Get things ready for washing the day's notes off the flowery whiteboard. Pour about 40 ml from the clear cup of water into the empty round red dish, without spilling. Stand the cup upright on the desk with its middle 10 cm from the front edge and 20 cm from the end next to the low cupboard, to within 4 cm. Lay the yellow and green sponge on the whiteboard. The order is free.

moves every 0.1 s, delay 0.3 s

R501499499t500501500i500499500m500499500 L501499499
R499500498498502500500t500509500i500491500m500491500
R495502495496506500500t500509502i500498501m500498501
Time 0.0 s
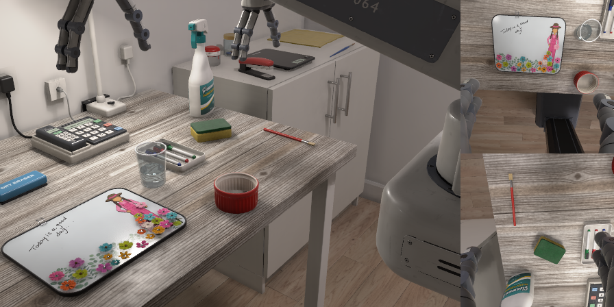C525 R516570539500600500438500422126t500425646i512574647m488574647e534513522 L453547439500600500562500578126t500575645i512426647m488426647e474493428

R490505491492511500500t500513504i500491503m500491503 L501498500
R485509487487517499500t500502499i500497499m500497499
R481512484483522499500t500499498i500496499m500496499
R479513482481525499500t500497497i500501498m500501498
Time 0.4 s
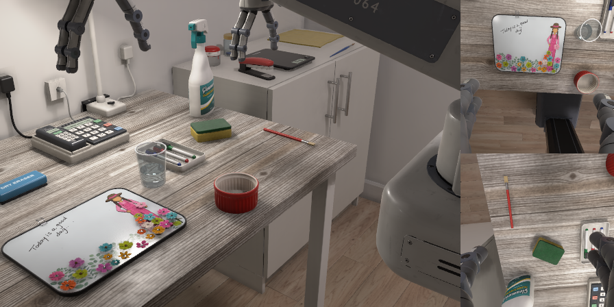C525 R514571537500600496434498425119t500433647i512569647m488569647e533513523 L453547439500600500562500578126t500575645i512426647m488426647e474494428

R477514480480526500500t500501499i500498499m500498499
R477514480479526500500t500505501i500496501m500496501
R477515480479526499500t500518502i500486502m500486502
R478514480479527499500t500504500i500497500m500497500
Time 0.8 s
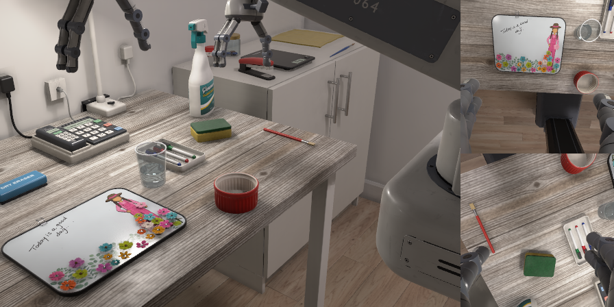C525 R506576530497596473414484452113t500435646i512565647m488565647e527519529 L453547439500600500562500578126t500575645i512426647m488426647e474493428

R478515479480527499500t500509501i500493501m500493501
R478515479480527500500t500491498i500506498m500506498
R478517479480527500500
R478519478479527500500
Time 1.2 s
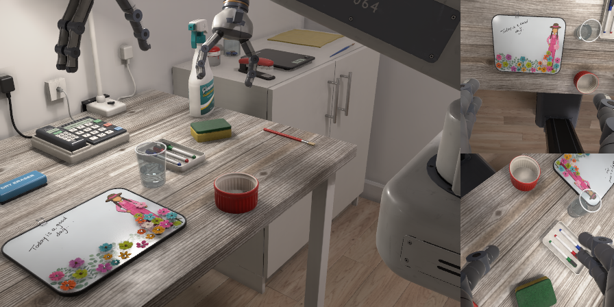C525 R496582522484585450403477493094t500445647i512556648m488556648e524529534 L453547439500600500562500578126t500575645i512426647m488426647e474493428

R476524477480526500500
R474531475481526500500
R475534476482524500500
R477534477484521500500
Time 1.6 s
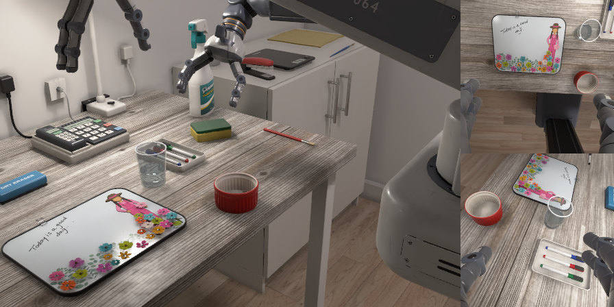C525 R486590512463569437408483536106t500438645i512561647m488561647e526544534 L453547439500600500562500578126t500575645i512426647m488426647e474493428

R481527482488516500500
R487519487492512500500
R493510492496507500500
R498504496
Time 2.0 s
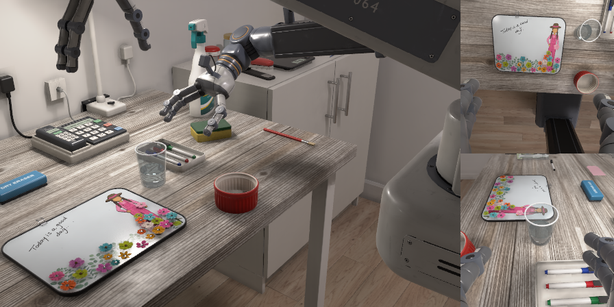C525 R475604503443553437424496565107t500437645i512562646m488562646e528563526 L453547439500600500562500578126t500575645i512426647m488426647e474493428

hold
hold
hold
hold
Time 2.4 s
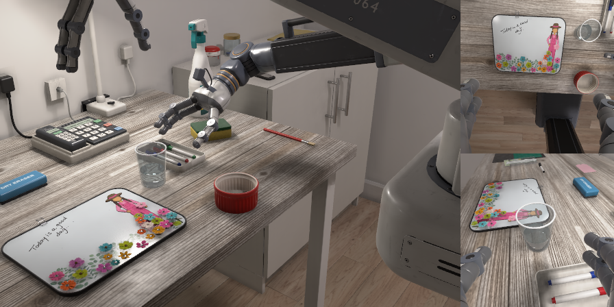C525 R472608501438550439430500571107t500437645i512562646m488562646e528570522 L453547439500600500562500578126t500575645i512426647m488426647e474493428

hold
R502497499
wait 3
R495502494t500507500i500494500m500494500
R489507489
R484511484i500494500m500494500
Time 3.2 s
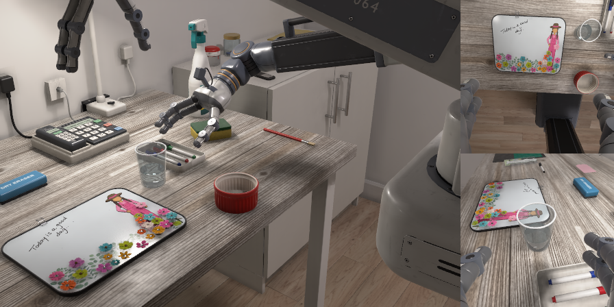C525 R472608501438550440430500571107t500437645i512562646m488562646e528570522 L453547439500600500562500578126t500575645i512426647m488426647e474493428

R483512482i500495500m500495500
R482513481
R482513482t500501500
R484511484t500502500
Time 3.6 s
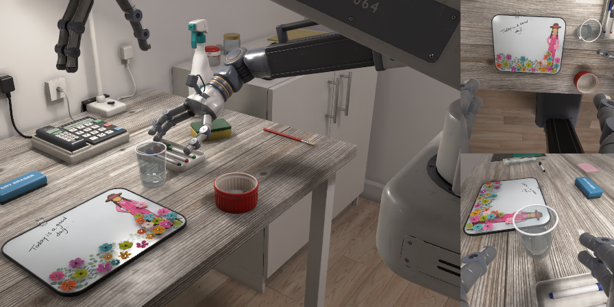C525 R467611496438550439430500571094t500444645i512555646m488555646e525572519 L453547439500600500562500578126t500575645i512426647m488426647e474493428

R488508486i500497501m500497501
R494504492t500507501i500493501m500493501
R498501497t500502500i500498500m500498500
Ri500502500m500502500
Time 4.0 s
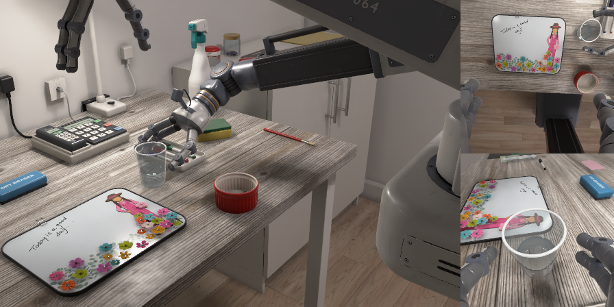C525 R460617489438550439430500571090t500445645i512553646m488553646e518577513 L453547439500600500562500578126t500575645i512426647m488426647e474493428

Rt500498500
Rt500502500i500496500m500496500
Rt500511500i500489500m500489500
Rt500513500i500489500m500489500
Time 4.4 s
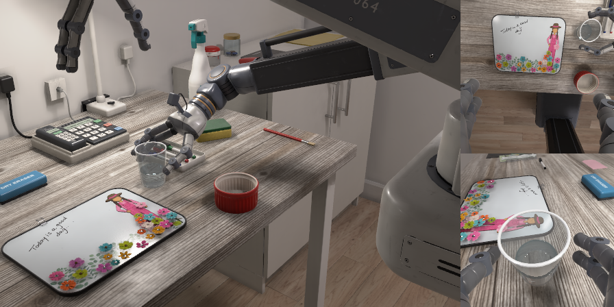C525 R458618488438550440430500571085t500448645i512551647m488551647e516578511 L453547439500600500562500578126t500575645i512426647m488426647e474493428

Ri500489500m500489500
Rt500505500i500488500m500488500
Rt500503500i500488500m500488500
Rt500511500i500489500m500489500
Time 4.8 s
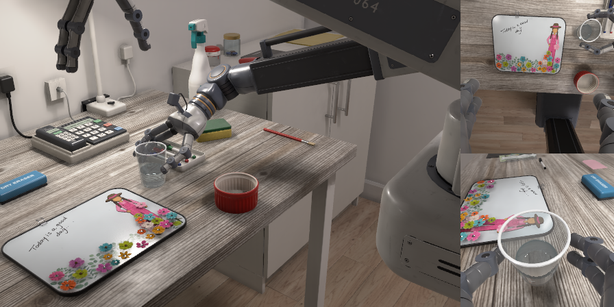C525 R458618488438550440430500571066t500458646i512541647m488541647e516578511 L453547439500600500562500578126t500575645i512426647m488426647e474493428

Rt500501500i500499500m500499500
Rt500507499i500496499m500497499
Rt500514497i500490497m500491497
R501497499t500518496i500486496m500487496
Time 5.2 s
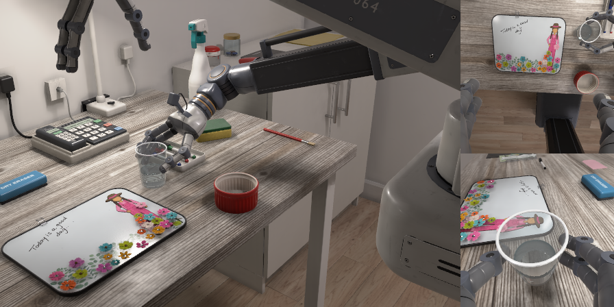C525 R458618488438550440430500571054t500461646i512533648m488532647e516578511 L453547439500600500562500578126t500575645i512426647m488426647e474493428

R501489499
R502479499t500518496i500485497m500486497
R506469499i500486497
R514464500500499500500
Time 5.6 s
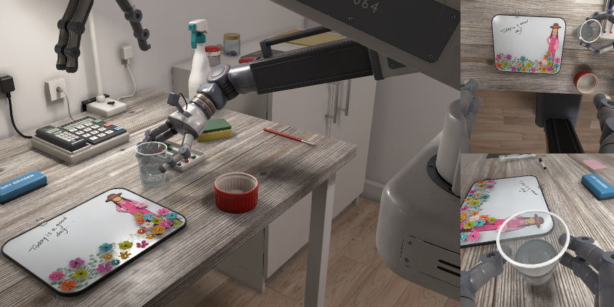C525 R459617488438550440430500571053t500462645i512533647m488532646e516578511 L453547439500600500562500578126t500575645i512426647m488426647e474493428

R527469500501497499500
R540480500502495498500
R549490500502494498500
R552495499503494497500
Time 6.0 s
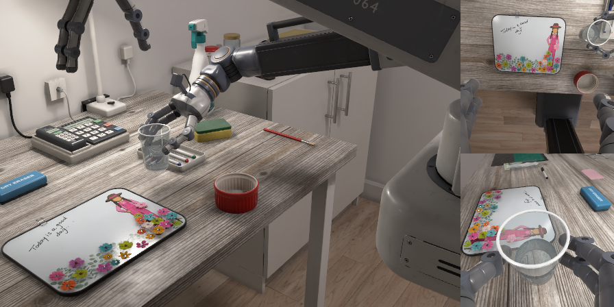C525 R462605488439551439429500571053t500462645i512533647m488532646e519569511 L453547439500600500562500578126t500575645i512426647m488426647e474493428

R551497499504494496500
R550498498506494495500
R548498499509495493500
R546497499511496491500
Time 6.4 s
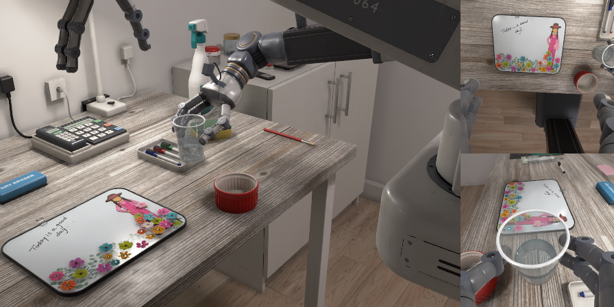C525 R482602488446555437424500565053t500462645i512533647m488532646e533562511 L453547439500600500562500578126t500575645i512426647m488426647e474493428

R541497499513497489500
R536497498515497489500
R532497498515498489500
R528497499513499490500
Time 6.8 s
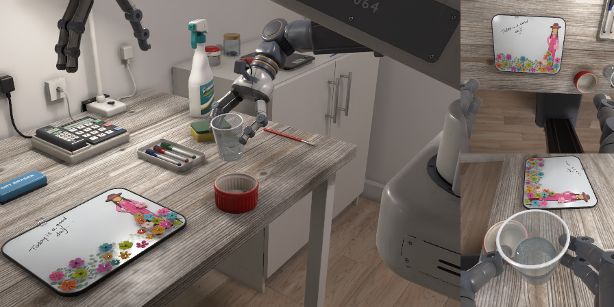C525 R501602487456568442421500561053t500462645i512533647m488531646e546556507 L453547439500600500562500578126t500575645i512426647m488426647e474493428

R521498499510499492500
R514499499507499494500
R508499499
hold
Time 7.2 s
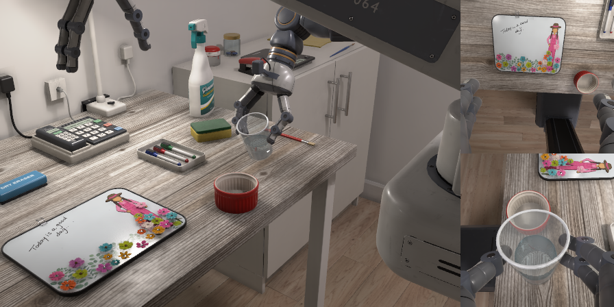C525 R514602487468584456419500559053t500462645i512533647m488531646e553547499 L453547439500600500562500578126t500575645i512426647m488426647e474493428

hold
hold
hold
hold
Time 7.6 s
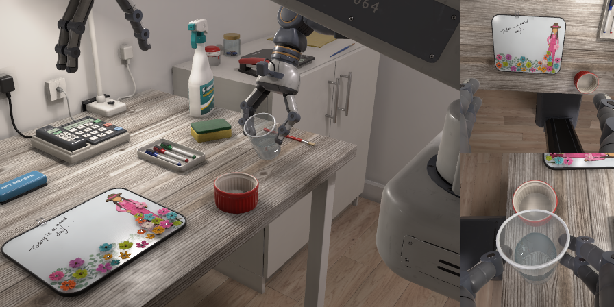C525 R517602487471587459419501559053t500462645i512533647m488531646e554545496 L453547439500600500562500578126t500575645i512426647m488426647e474493428

R500499499
hold
hold
R501499500
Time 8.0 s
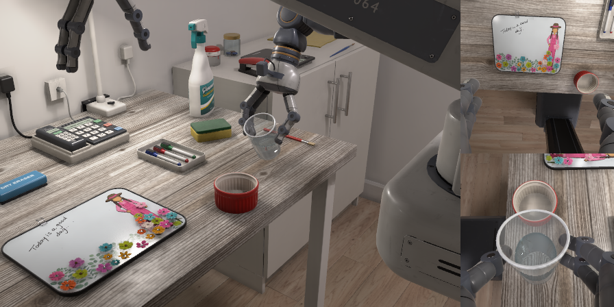C525 R516602487471587459419501559053t500462645i512533647m488531646e554545496 L453547439500600500562500578126t500575645i512426647m488426647e474493428

hold
R501499499501500499500
R499499496505500497500
R497499493510500494500
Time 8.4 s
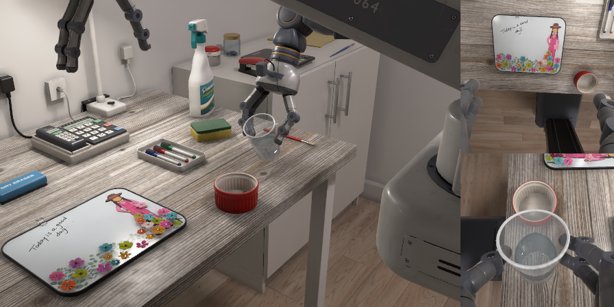C525 R516602487471587459419501559053t500462645i512533647m488531646e554545496 L453547439500600500562500578126t500575645i512426647m488426647e474493428

R495503489513500491500
R494507488515500489500
R493512487516500489500
R492513487516500489500
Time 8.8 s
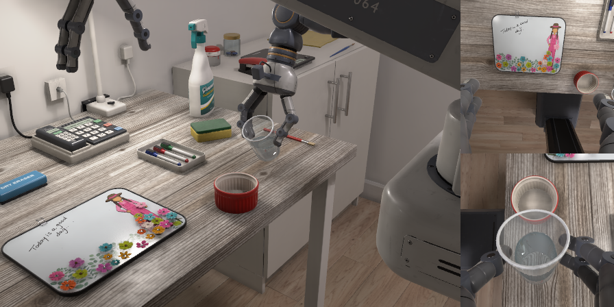C525 R516602486477592468419500559053t500462645i512533647m488531646e551544492 L453547439500600500562500578126t500575645i512426647m488426647e474493428

R492510488515500489500
R493505490515500489500
R496500493513500491500
R498498496510500493500
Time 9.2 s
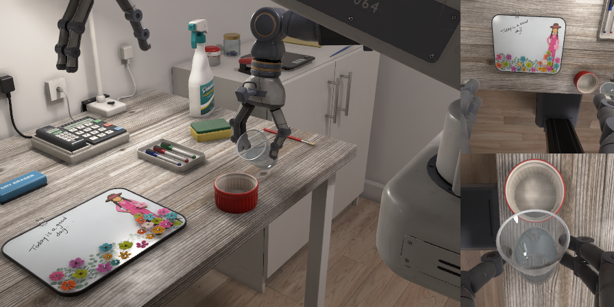C525 R513608481492599489419500559053t500462645i512533647m488531646e542544479 L453547439500600500562500578126t500575645i512426647m488426647e474493428

R500498498507500495500
R500498499505500497500
R500498498503500498500
R500498499503500498500
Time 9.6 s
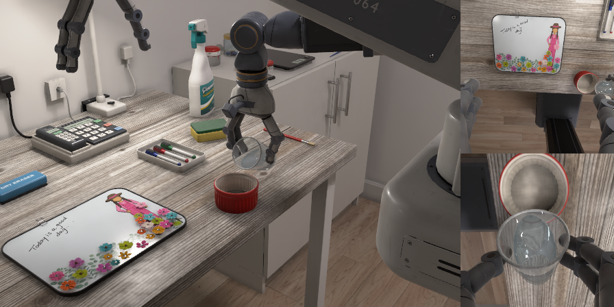C525 R511609479505600505419501559053t500462645i512533647m488531646e533545469 L453547439500600500562500578126t500575645i512426647m488426647e474493428

R500499499503500498500
R501499499503500498500
R501498498503500498500
R500498499503500498500
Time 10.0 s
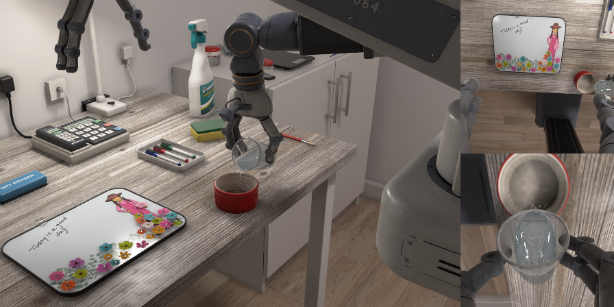C525 R511609479508599510419500559053t500462645i512533647m488531646e531545466 L453547439500600500562500578126t500575645i512426647m488426647e474493428

R500498499503500498500
R500498499503500498500
R500498499503500498500
R500499498503500498500
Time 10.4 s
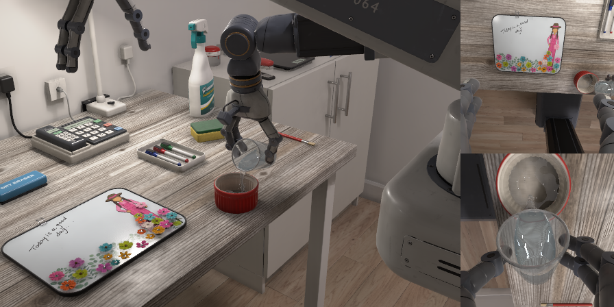C525 R511608478511598514419500559053t500462645i512533647m488531646e529545463 L453547439500600500562500578126t500575645i512426647m488426647e474493428

R500499498503500498500
R500498499503500497500
R500498499503500497500
R500498499503500498500
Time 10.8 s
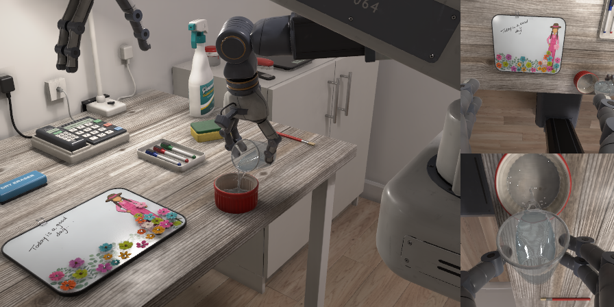C525 R511608478514597519419500559053t500462645i512533647m488531646e527546461 L453547439500600500562500578126t500575645i512426647m488426647e474493428

R500498499503500498500
R500498499503500498500
hold
R501499499
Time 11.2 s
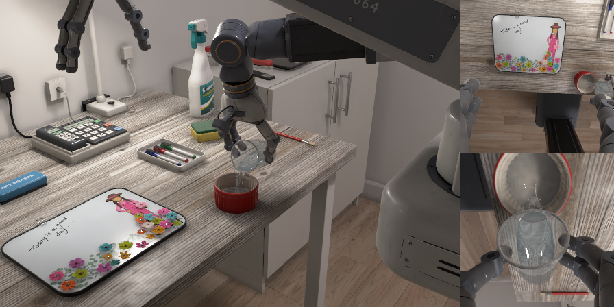C525 R510608478517596523419501559053t500462645i512533647m488531646e525546459 L453547439500600500562500578126t500575645i512426647m488426647e474493428

hold
hold
R502499501497500502500
R503499502493500505500
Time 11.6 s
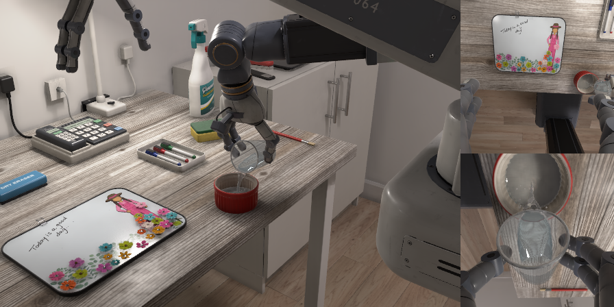C525 R510608478519595525419501559053t500462645i512533647m488531646e524547458 L453547439500600500562500578126t500575645i512426647m488426647e474493428

R504499504489500508500
R504500504486499510500
R503500505485500512500
R503499505485500512500
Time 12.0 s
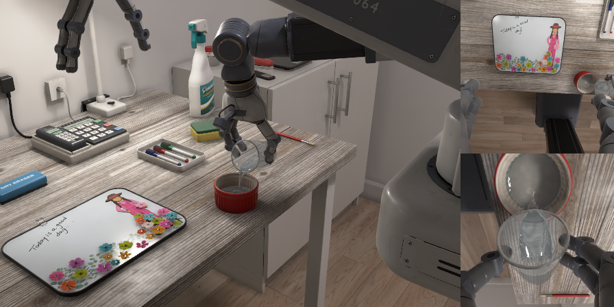C525 R511608478514597519419501559053t500462645i512533647m488531646e526546460 L453547439500600500562500578126t500575645i512426647m488426647e474493428

R504497505486500510500
R505496506489500508500
R504497504494500505500
hold
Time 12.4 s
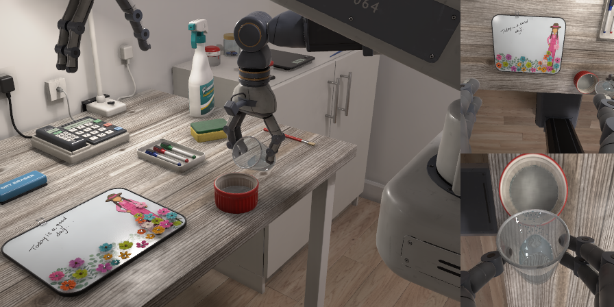C525 R511609479499600498419500558053t500462645i512533647m488531646e535545471 L453547439500600500562500578126t500575645i512426647m488426647e474493428

hold
Rm500487498
hold
hold
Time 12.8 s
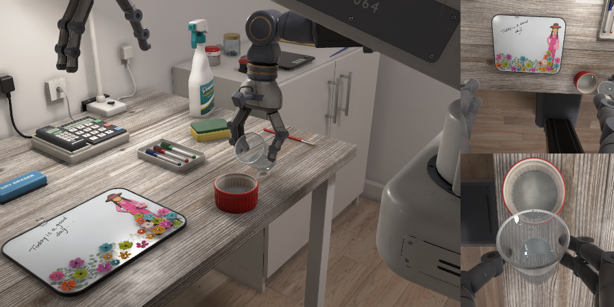C525 R512608481493599490419500558053t500462645i512533647m488531646e540545476 L453547439500600500562500578126t500575645i512426647m488426647e474493428

R503497503497501503500
R506496507494502506500
R509494512490504509500
R510493515488505511500
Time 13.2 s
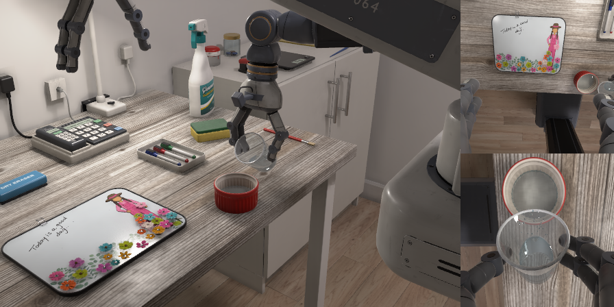C525 R512608481493599490419500558053t500462645i512533647m488531647e540545476 L453547439500600500562500578126t500575645i512426647m488426647e474493428

R510493517486505513500
R511493517486505513500
R511494519486505513500
R512495520486506513500
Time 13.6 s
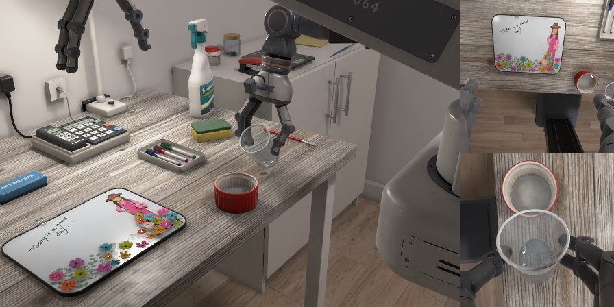C525 R515606486479595476422498563053t500462645i512533647m488531647e548545485 L453547439500600500562500578126t500575645i512426647m488426647e474493428

R514497523486506513500
R516499526486505513500
R518501530486505513500
R519504533487505513500
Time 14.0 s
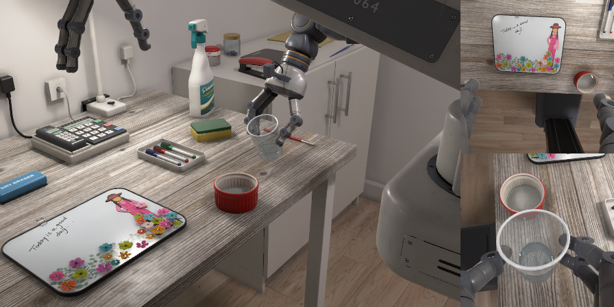C525 R519604493459583461428498569053t500462645i512533647m488531647e560548498 L453547439500600500562500578126t500575645i512426647m488426647e474493428

R520510533487505512500
R518516529489505511500
R512523519493503507500
R506527508497501503500
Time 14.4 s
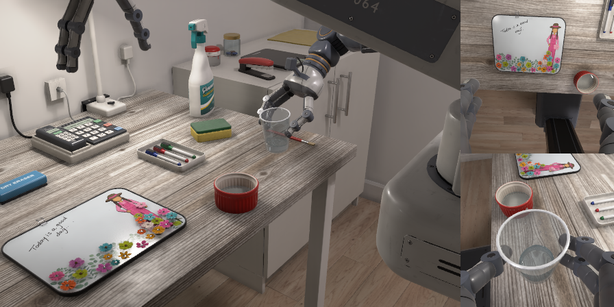C525 R526605506442565450434499575053t500462645i512533647m488531647e573557514 L453547439500600500562500578126t500575645i512426647m488426647e474493428

R502523502
R501516500500500500500
R501507499
hold
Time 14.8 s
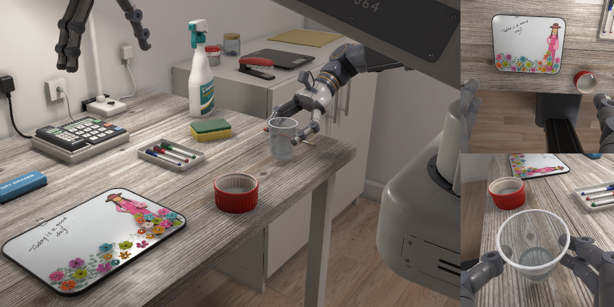C525 R530615512435554446436500577053t500462645i512533647m488531647e581571524 L453547439500600500562500578126t500575645i512426647m488426647e474493428

hold
Rt500513498i500489498m500490498
Rt500504500i500496500m500497500
Rt500499500i500501500m500501500
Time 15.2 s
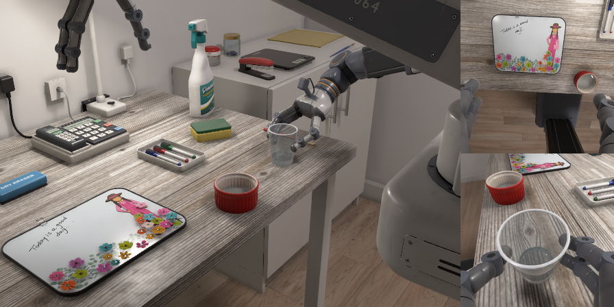C525 R530618512435554447436500577052t500462645i512533647m488531647e581575524 L453547439500600500562500578126t500575645i512426647m488426647e474493428

Rt500498500i500502500m500502500
Rt500497500i500503500m500503500
R500500499t500496500i500504500m500504500
Rt500489500i500513500m500514500
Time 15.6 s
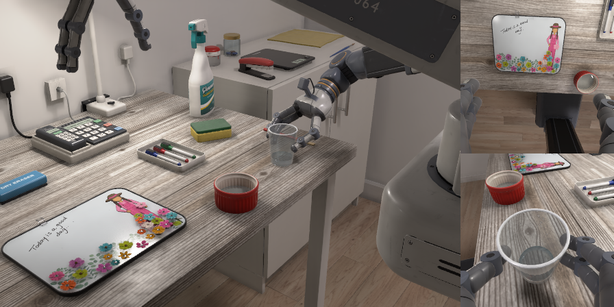C525 R530618512435554447436500577056t500461645i512534647m488533647e581575524 L453547439500600500562500578126t500575645i512426647m488426647e474493428

Rt500482500i500520500m500522500
Rt500486500i500518500
hold
Rt500498500i500504499
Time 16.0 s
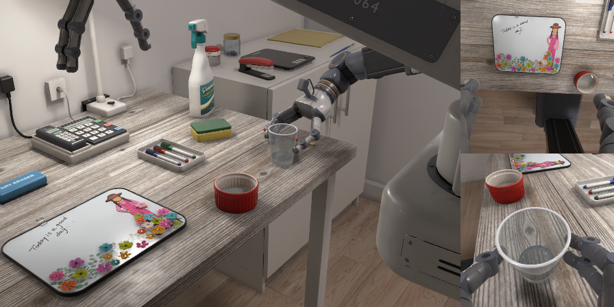C525 R530618512435554447436500577072t500453646i512543647m488542647e581575524 L453547439500600500562500578126t500575645i512426647m488426647e474493428

hold
hold
hold
R502497501
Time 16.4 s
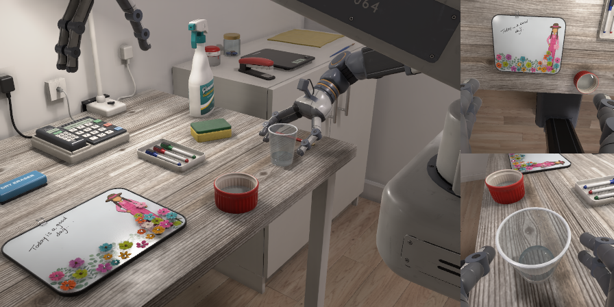C525 R530618512435554447436500577097t500442646i512557647m488556647e581575524 L453547439500600500562500578126t500575645i512426647m488426647e474493428

R508493506
R515486512
R521474516
R524462518
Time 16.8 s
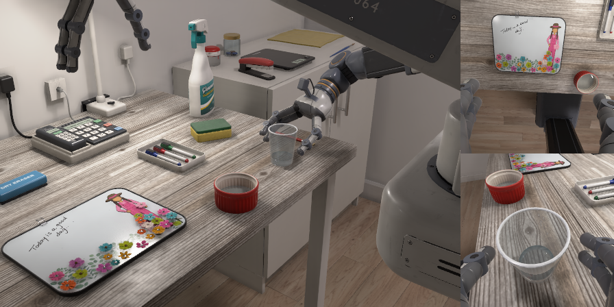C525 R530618513435554447436500577097t500442646i512557646m488556647e581575524 L453547439500600500562500578126t500575645i512426647m488426647e474493428

R521452515
R515448511
R510455508
R506467505
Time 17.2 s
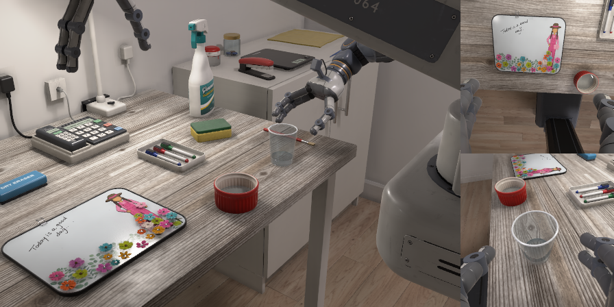C525 R539606520435555447437500577097t500442646i512557646m488557647e587567529 L453547439500600500562500578126t500575645i512426647m488426647e474493428

R503482503
hold
R500498500
hold
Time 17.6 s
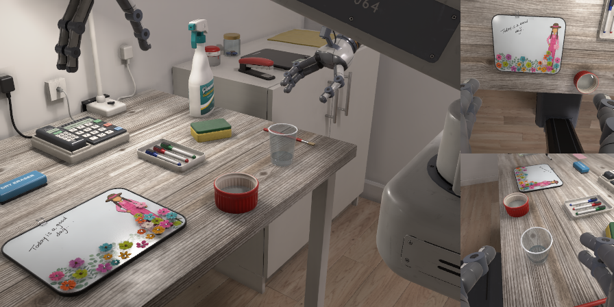C525 R543590523435555447436500577097t500442646i512557646m488557647e591553532 L453547439500600500562500578126t500575645i512426647m488426647e474493428

hold
hold
R501499499 L504505508502502501500t500498501i500502501m500502501
L508511519503503502500t500493503i500506502m500506502
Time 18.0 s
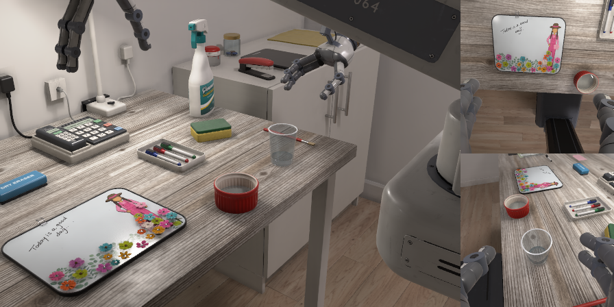C525 R543589523435554447436500577097t500442646i512557646m488557647e591551532 L453547439500600500562500578126t500575645i512426647m488426647e474493428

L512518532505505504500t500497501i500502501m500502501
L514523540506506505500t500493502i500505502m500505502
L516526544507508505500t500489503i500508503m500508503
L516526545508508505500t500489503i500509502m500509502
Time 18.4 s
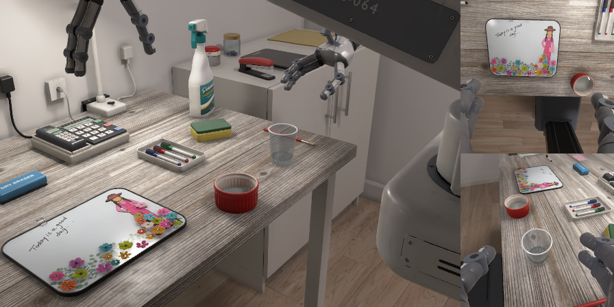C525 R543589523435554447436500577097t500442646i512557646m488557647e591551532 L455550444498600503565499576125t500571647i512429648m488429648e476495430

L517526546508508505500
L517526546508507505500t500509496i500493497m500493497
L517525545508507506500t500513495i500490496m500490496
L517525545508507506500
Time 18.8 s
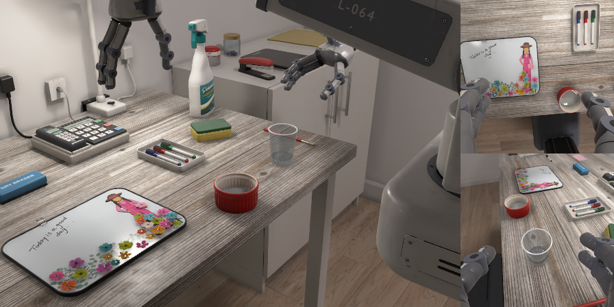C525 R543589523435554447436500577097t500442646i512557646m488557647e591551532 L461561463492599513572497569106t500561650i512437650m488437650e484505439

L517526544508508505500
L517526544508508505500
L517526544508507505500
L517526544508507505500
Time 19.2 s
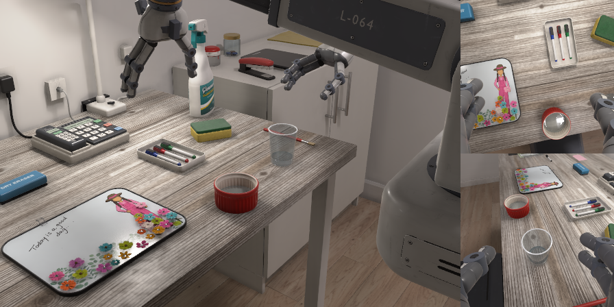C525 R543589523435554447436500577097t500442646i512557646m488557647e591551532 L467572483487596524579496561126t500572646i512429647m488429647e493515449

L517526544508507505500
L517526545507507505500
L517526545507507505500
L516526545507507505500
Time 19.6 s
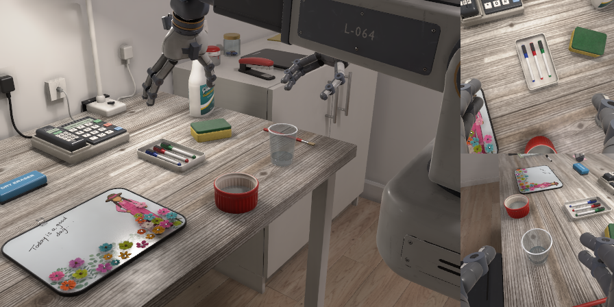C525 R543589523435554447436500577097t500442646i512557646m488557647e591551532 L474583501483592535586496551126t500573645i512428646m488428646e500526459

L515526544507506504500
L515526545506506504500
L515526545506506504500
L515525543505505504500
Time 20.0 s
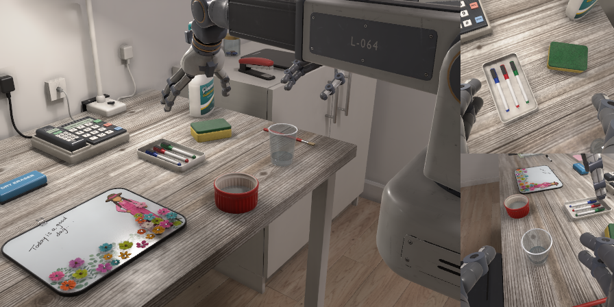C525 R543589523435554447436500577097t500442646i512557646m488557647e591551532 L481595521481587545591497542126t500573645i512428646m488428646e506538471

L513521535505504503500
L510515526504503502500
L506507513
hold
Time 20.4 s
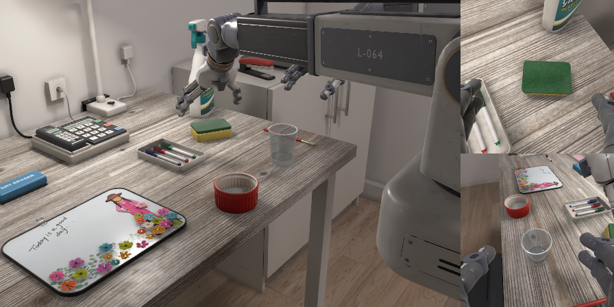C525 R543589523435554447436500577097t500442646i512557646m488557647e591551532 L487606539481583553594500535126t500573645i512428646m488428646e511550484

hold
hold
hold
hold
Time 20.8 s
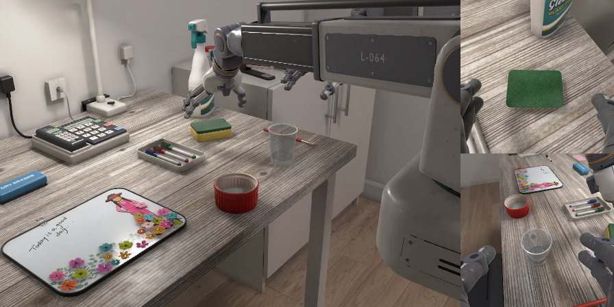C525 R543589523435554447436500577097t500442646i512557646m488557647e591551532 L489609545481581555594500533126t500573645i512428646m488428646e513555489

hold
L500497498
hold
hold
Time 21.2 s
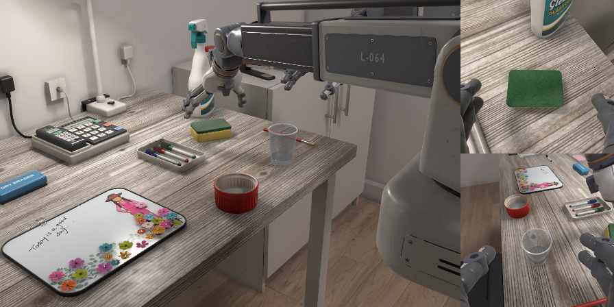C525 R543589523435554447436500577097t500442646i512557646m488557647e591552532 L489609544481581555594500533126t500573645i512428646m488428646e513555489

hold
L499508503
L498518506500499500500
L497527509500498500500
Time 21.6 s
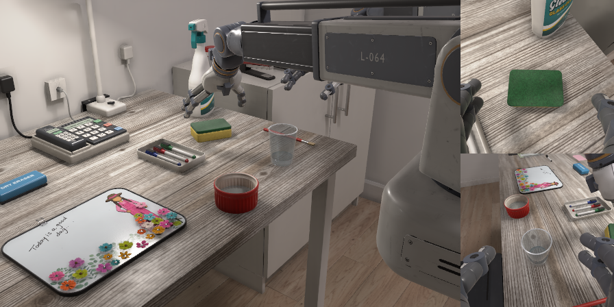C525 R543589523435554447436500577097t500442646i512557646m488557647e591552532 L489608544481581555594500533126t500573645i512428646m488428646e513555488

L496530510500497500500
L496528509
L498522507500498500500
L499511503
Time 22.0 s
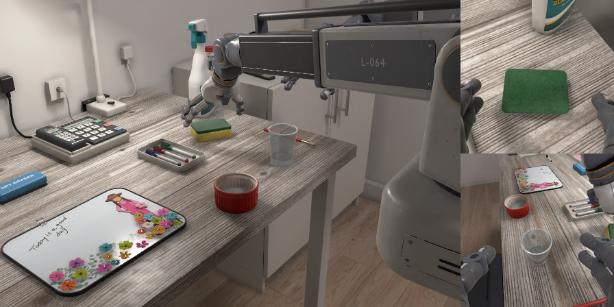C525 R543589523435554447436500577097t500442646i512557646m488557647e591551532 L488617547480581555594500535126t500573645i512428646m488428646e512560491

L500503500
hold
hold
Lt500495500i500505500m500505500
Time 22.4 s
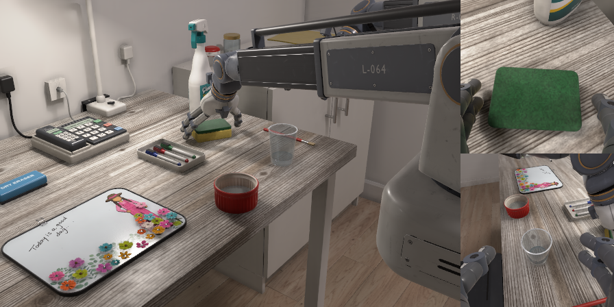C525 R543589523435554447436500577097t500442646i512557646m488557647e591551532 L487625550479581554593500537126t500573645i512428646m488428646e511569495

Lt500487500i500513500m500513500
Lt500488500i500512500m500512500
Lt500490500i500512500m500512500
Lt500494500i500512500m500512500
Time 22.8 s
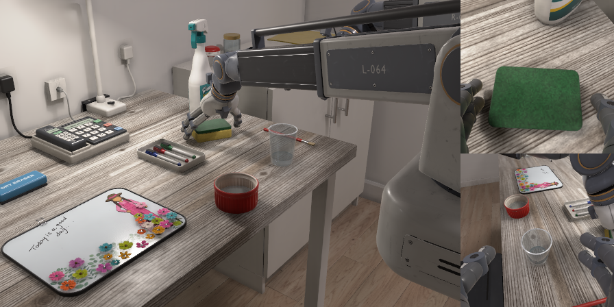C525 R543589523435554447436500577097t500442646i512557646m488557647e591552532 L487625550479581554593500537121t500570645i512431647m488431647e511569495

Lt500495500i500511500m500511500
Lt500495500i500505500m500505500
Lt500493500i500504500m500504500
L500497499t500496500i500501500m500501500
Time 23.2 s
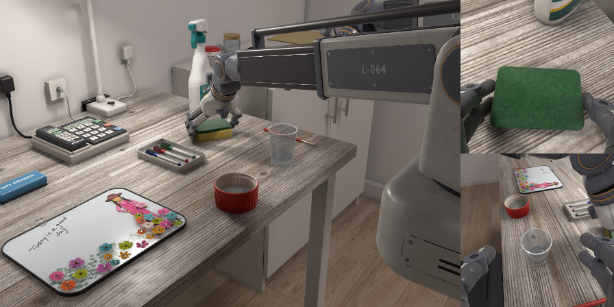C525 R543589523435554447436500577097t500442646i512557646m488557647e591552532 L487625550479581554593500537093t500557646i512448647m488447647e511569495

L500486499t500499500i500505500m500505500
L499474496t500494501i500509500m500509500
L494465484501501501500t500491501i500511500m500511500
L487464470501502500500t500490500i500510500m500510500
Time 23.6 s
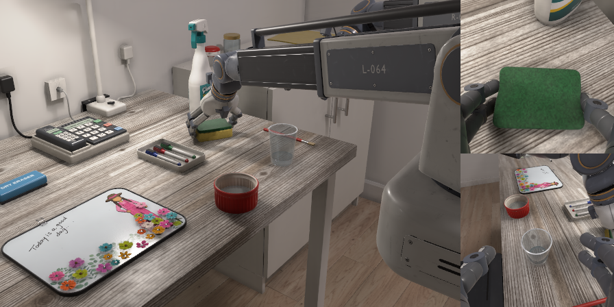C525 R543589523435554447436500577097t500442646i512557646m488557647e591552532 L487624550479581554593500537087t500554645i512450646m488450646e511569495

L480475457500503500500t500490500i500508500m500509500
L477489450500504500500t500493500
L474497446500504500500t500495500
L473498445500503500500t500496500
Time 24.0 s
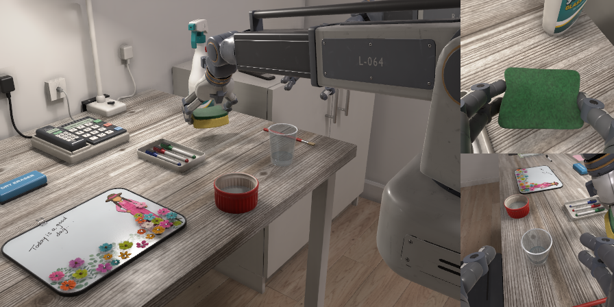C525 R543589523435554446436500577097t500442646i512557646m488557647e591552532 L483611542479581555593500536076t500550646i512458647m488457647e509559488

L474499446500503500500
L475499446500504500500t500497500i500503500m500504500
L475499446499504500500t500498500i500502500
L474499446499504500500m500503500
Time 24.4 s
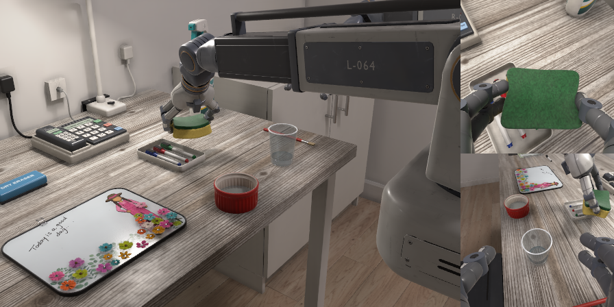C525 R543589523435554447436500577097t500442646i512557646m488557647e591552532 L472610520482581556595500531073t500549646i512460647m488459647e500556469

L475498446500503500500t500498500
L475498446500503500500
L475499446500504500500i500502500
L474500446500504500500m500503500
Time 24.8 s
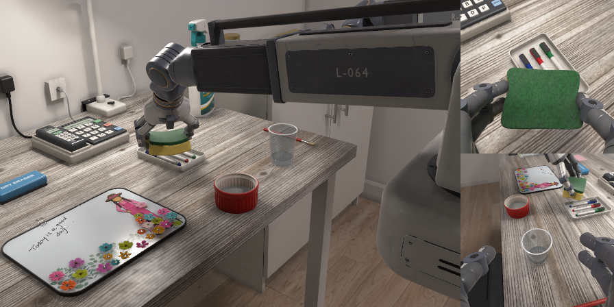C525 R543589523435554447436500577097t500442646i512557646m488557647e591552532 L462610498485581557597500525074t500551646i512460647m488458647e491556449

L475499446500503500500t500497500
L475499446499503500500
L475499445499504500500i500502500
L474499445500504500500
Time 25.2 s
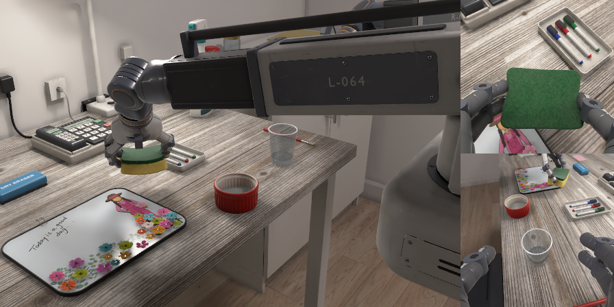C525 R543589523435554447436500577097t500442646i512557646m488557647e591552532 L451610476488581558598500520075t500551645i512460647m488458647e481556430

L475501446500503500500
L477505450500503500500
L482516461499503500500
L488525474
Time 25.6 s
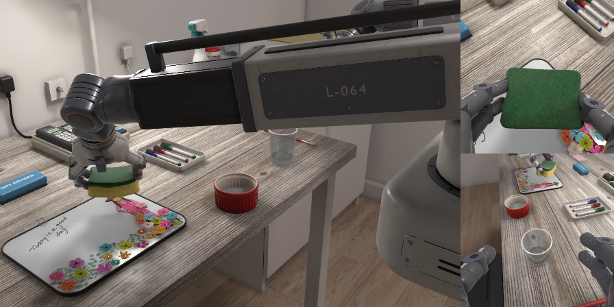C525 R543589523435554447436500577097t500442646i512557646m488557647e591552532 L441610454491581558599500515076t500552645i512460647m488458647e471556412

L495529488
L499525495t500497500
L501515499
hold
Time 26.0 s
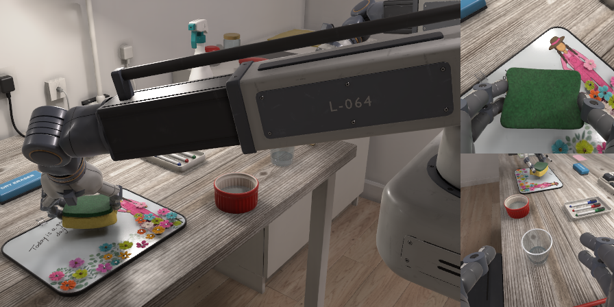C525 R543589523435554447436500577097t500442646i512557646m488557647e591552532 L434618440493581558599500512076t500552645i512460647m488458647e463561399

hold
hold
Lt500498501i500499500m500501500
L500496500t500505501i500489501m500490501
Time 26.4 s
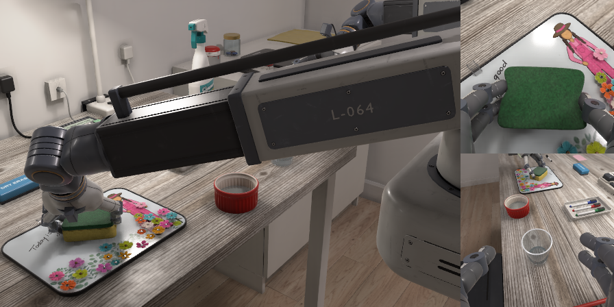C525 R543589523435554447436500577097t500442646i512557646m488557647e591551532 L434624439493581558599500512077t500553645i512459647m488458647e462567398

L501489498t500511501i500479500m500479500
L501480496t500512500i500477499m500477499
L502468494t500511500m500483499
L501459493t500507499m500492499
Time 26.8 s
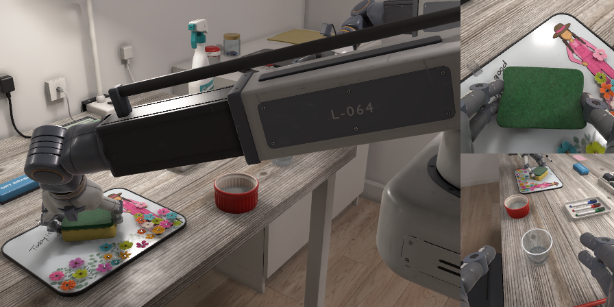C525 R543589523435554447436500577097t500442646i512557646m488557647e591552532 L434623439493581558599500512088t500557646i512452648m488452648e462567398

L502454492
L501455493
L501464495t500499500
L501474496t500499500
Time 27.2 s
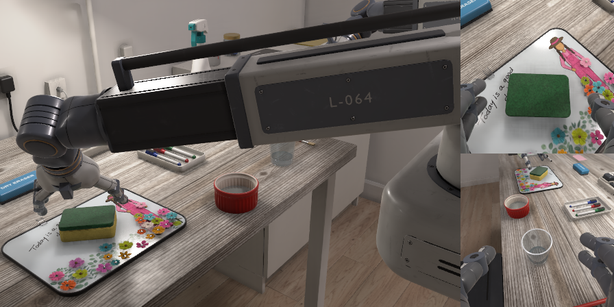C525 R543589523435554447436500577097t500442646i512557646m488557647e591552532 L434610437493581558599500512119t500569646i512433647m488432647e463557396

L501486498
hold
hold
hold
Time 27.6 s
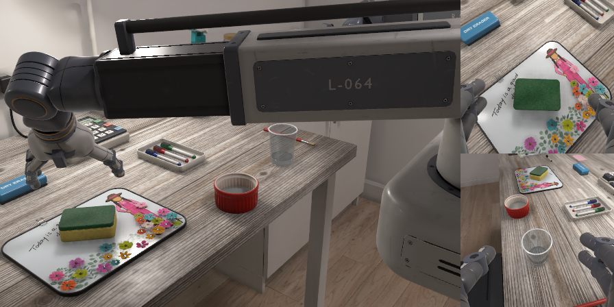C525 R543589523435554447436500577097t500442646i512557646m488557647e591552532 L435597435493581558599500512119t500569645i512433646m488432647e464545394

hold
hold
hold
L501499500
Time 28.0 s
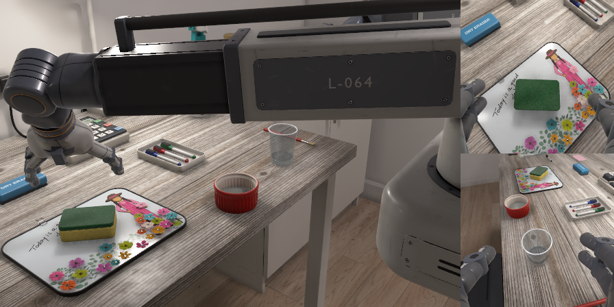C525 R543589523435554447436500577097t500442646i512557646m488557647e591552532 L435596435493581558599500512119t500569645i512433646m488432647e464544394

hold
hold
hold
hold
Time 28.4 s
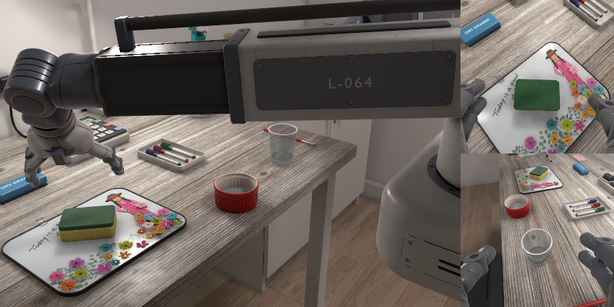C525 R543589523435554447436500577097t500442646i512557646m488557647e591551532 L435596435493581558599500512119t500569645i512433646m488432647e464544394

hold
hold
hold
hold
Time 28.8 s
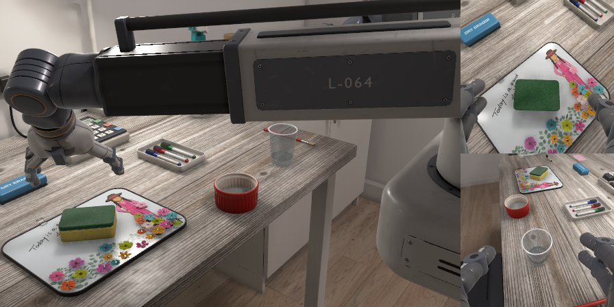C525 R543589523435554447436500577097t500442646i512557646m488557647e591552532 L435596435493581558599500512119t500569645i512433646m488432647e464544394

hold
hold
hold
hold
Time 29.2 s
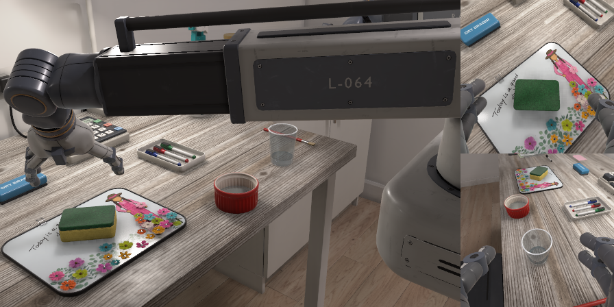C525 R543589523435554447436500577097t500442646i512557646m488557647e591552532 L435596435493581558599500512119t500569645i512433646m488432647e464544394

hold
hold
hold
hold
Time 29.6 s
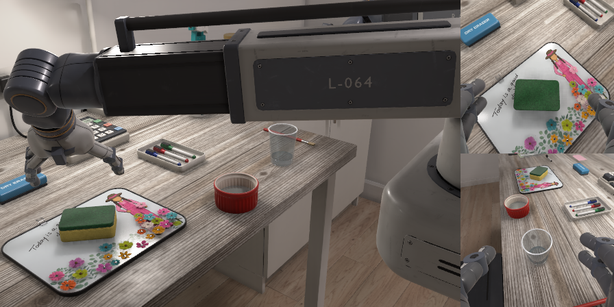C525 R543589523435554447436500577097t500442646i512557646m488557647e591552532 L435596435493581558599500512119t500569645i512433646m488432647e464544394

hold
hold
hold
hold
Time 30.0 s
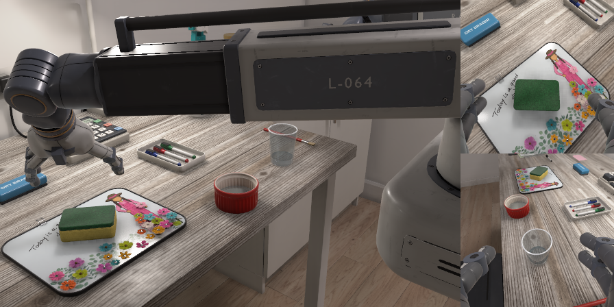C525 R543589523435554447436500577097t500442646i512557646m488557647e591552532 L435596435493581558599500512119t500569645i512433646m488432647e464544394

done
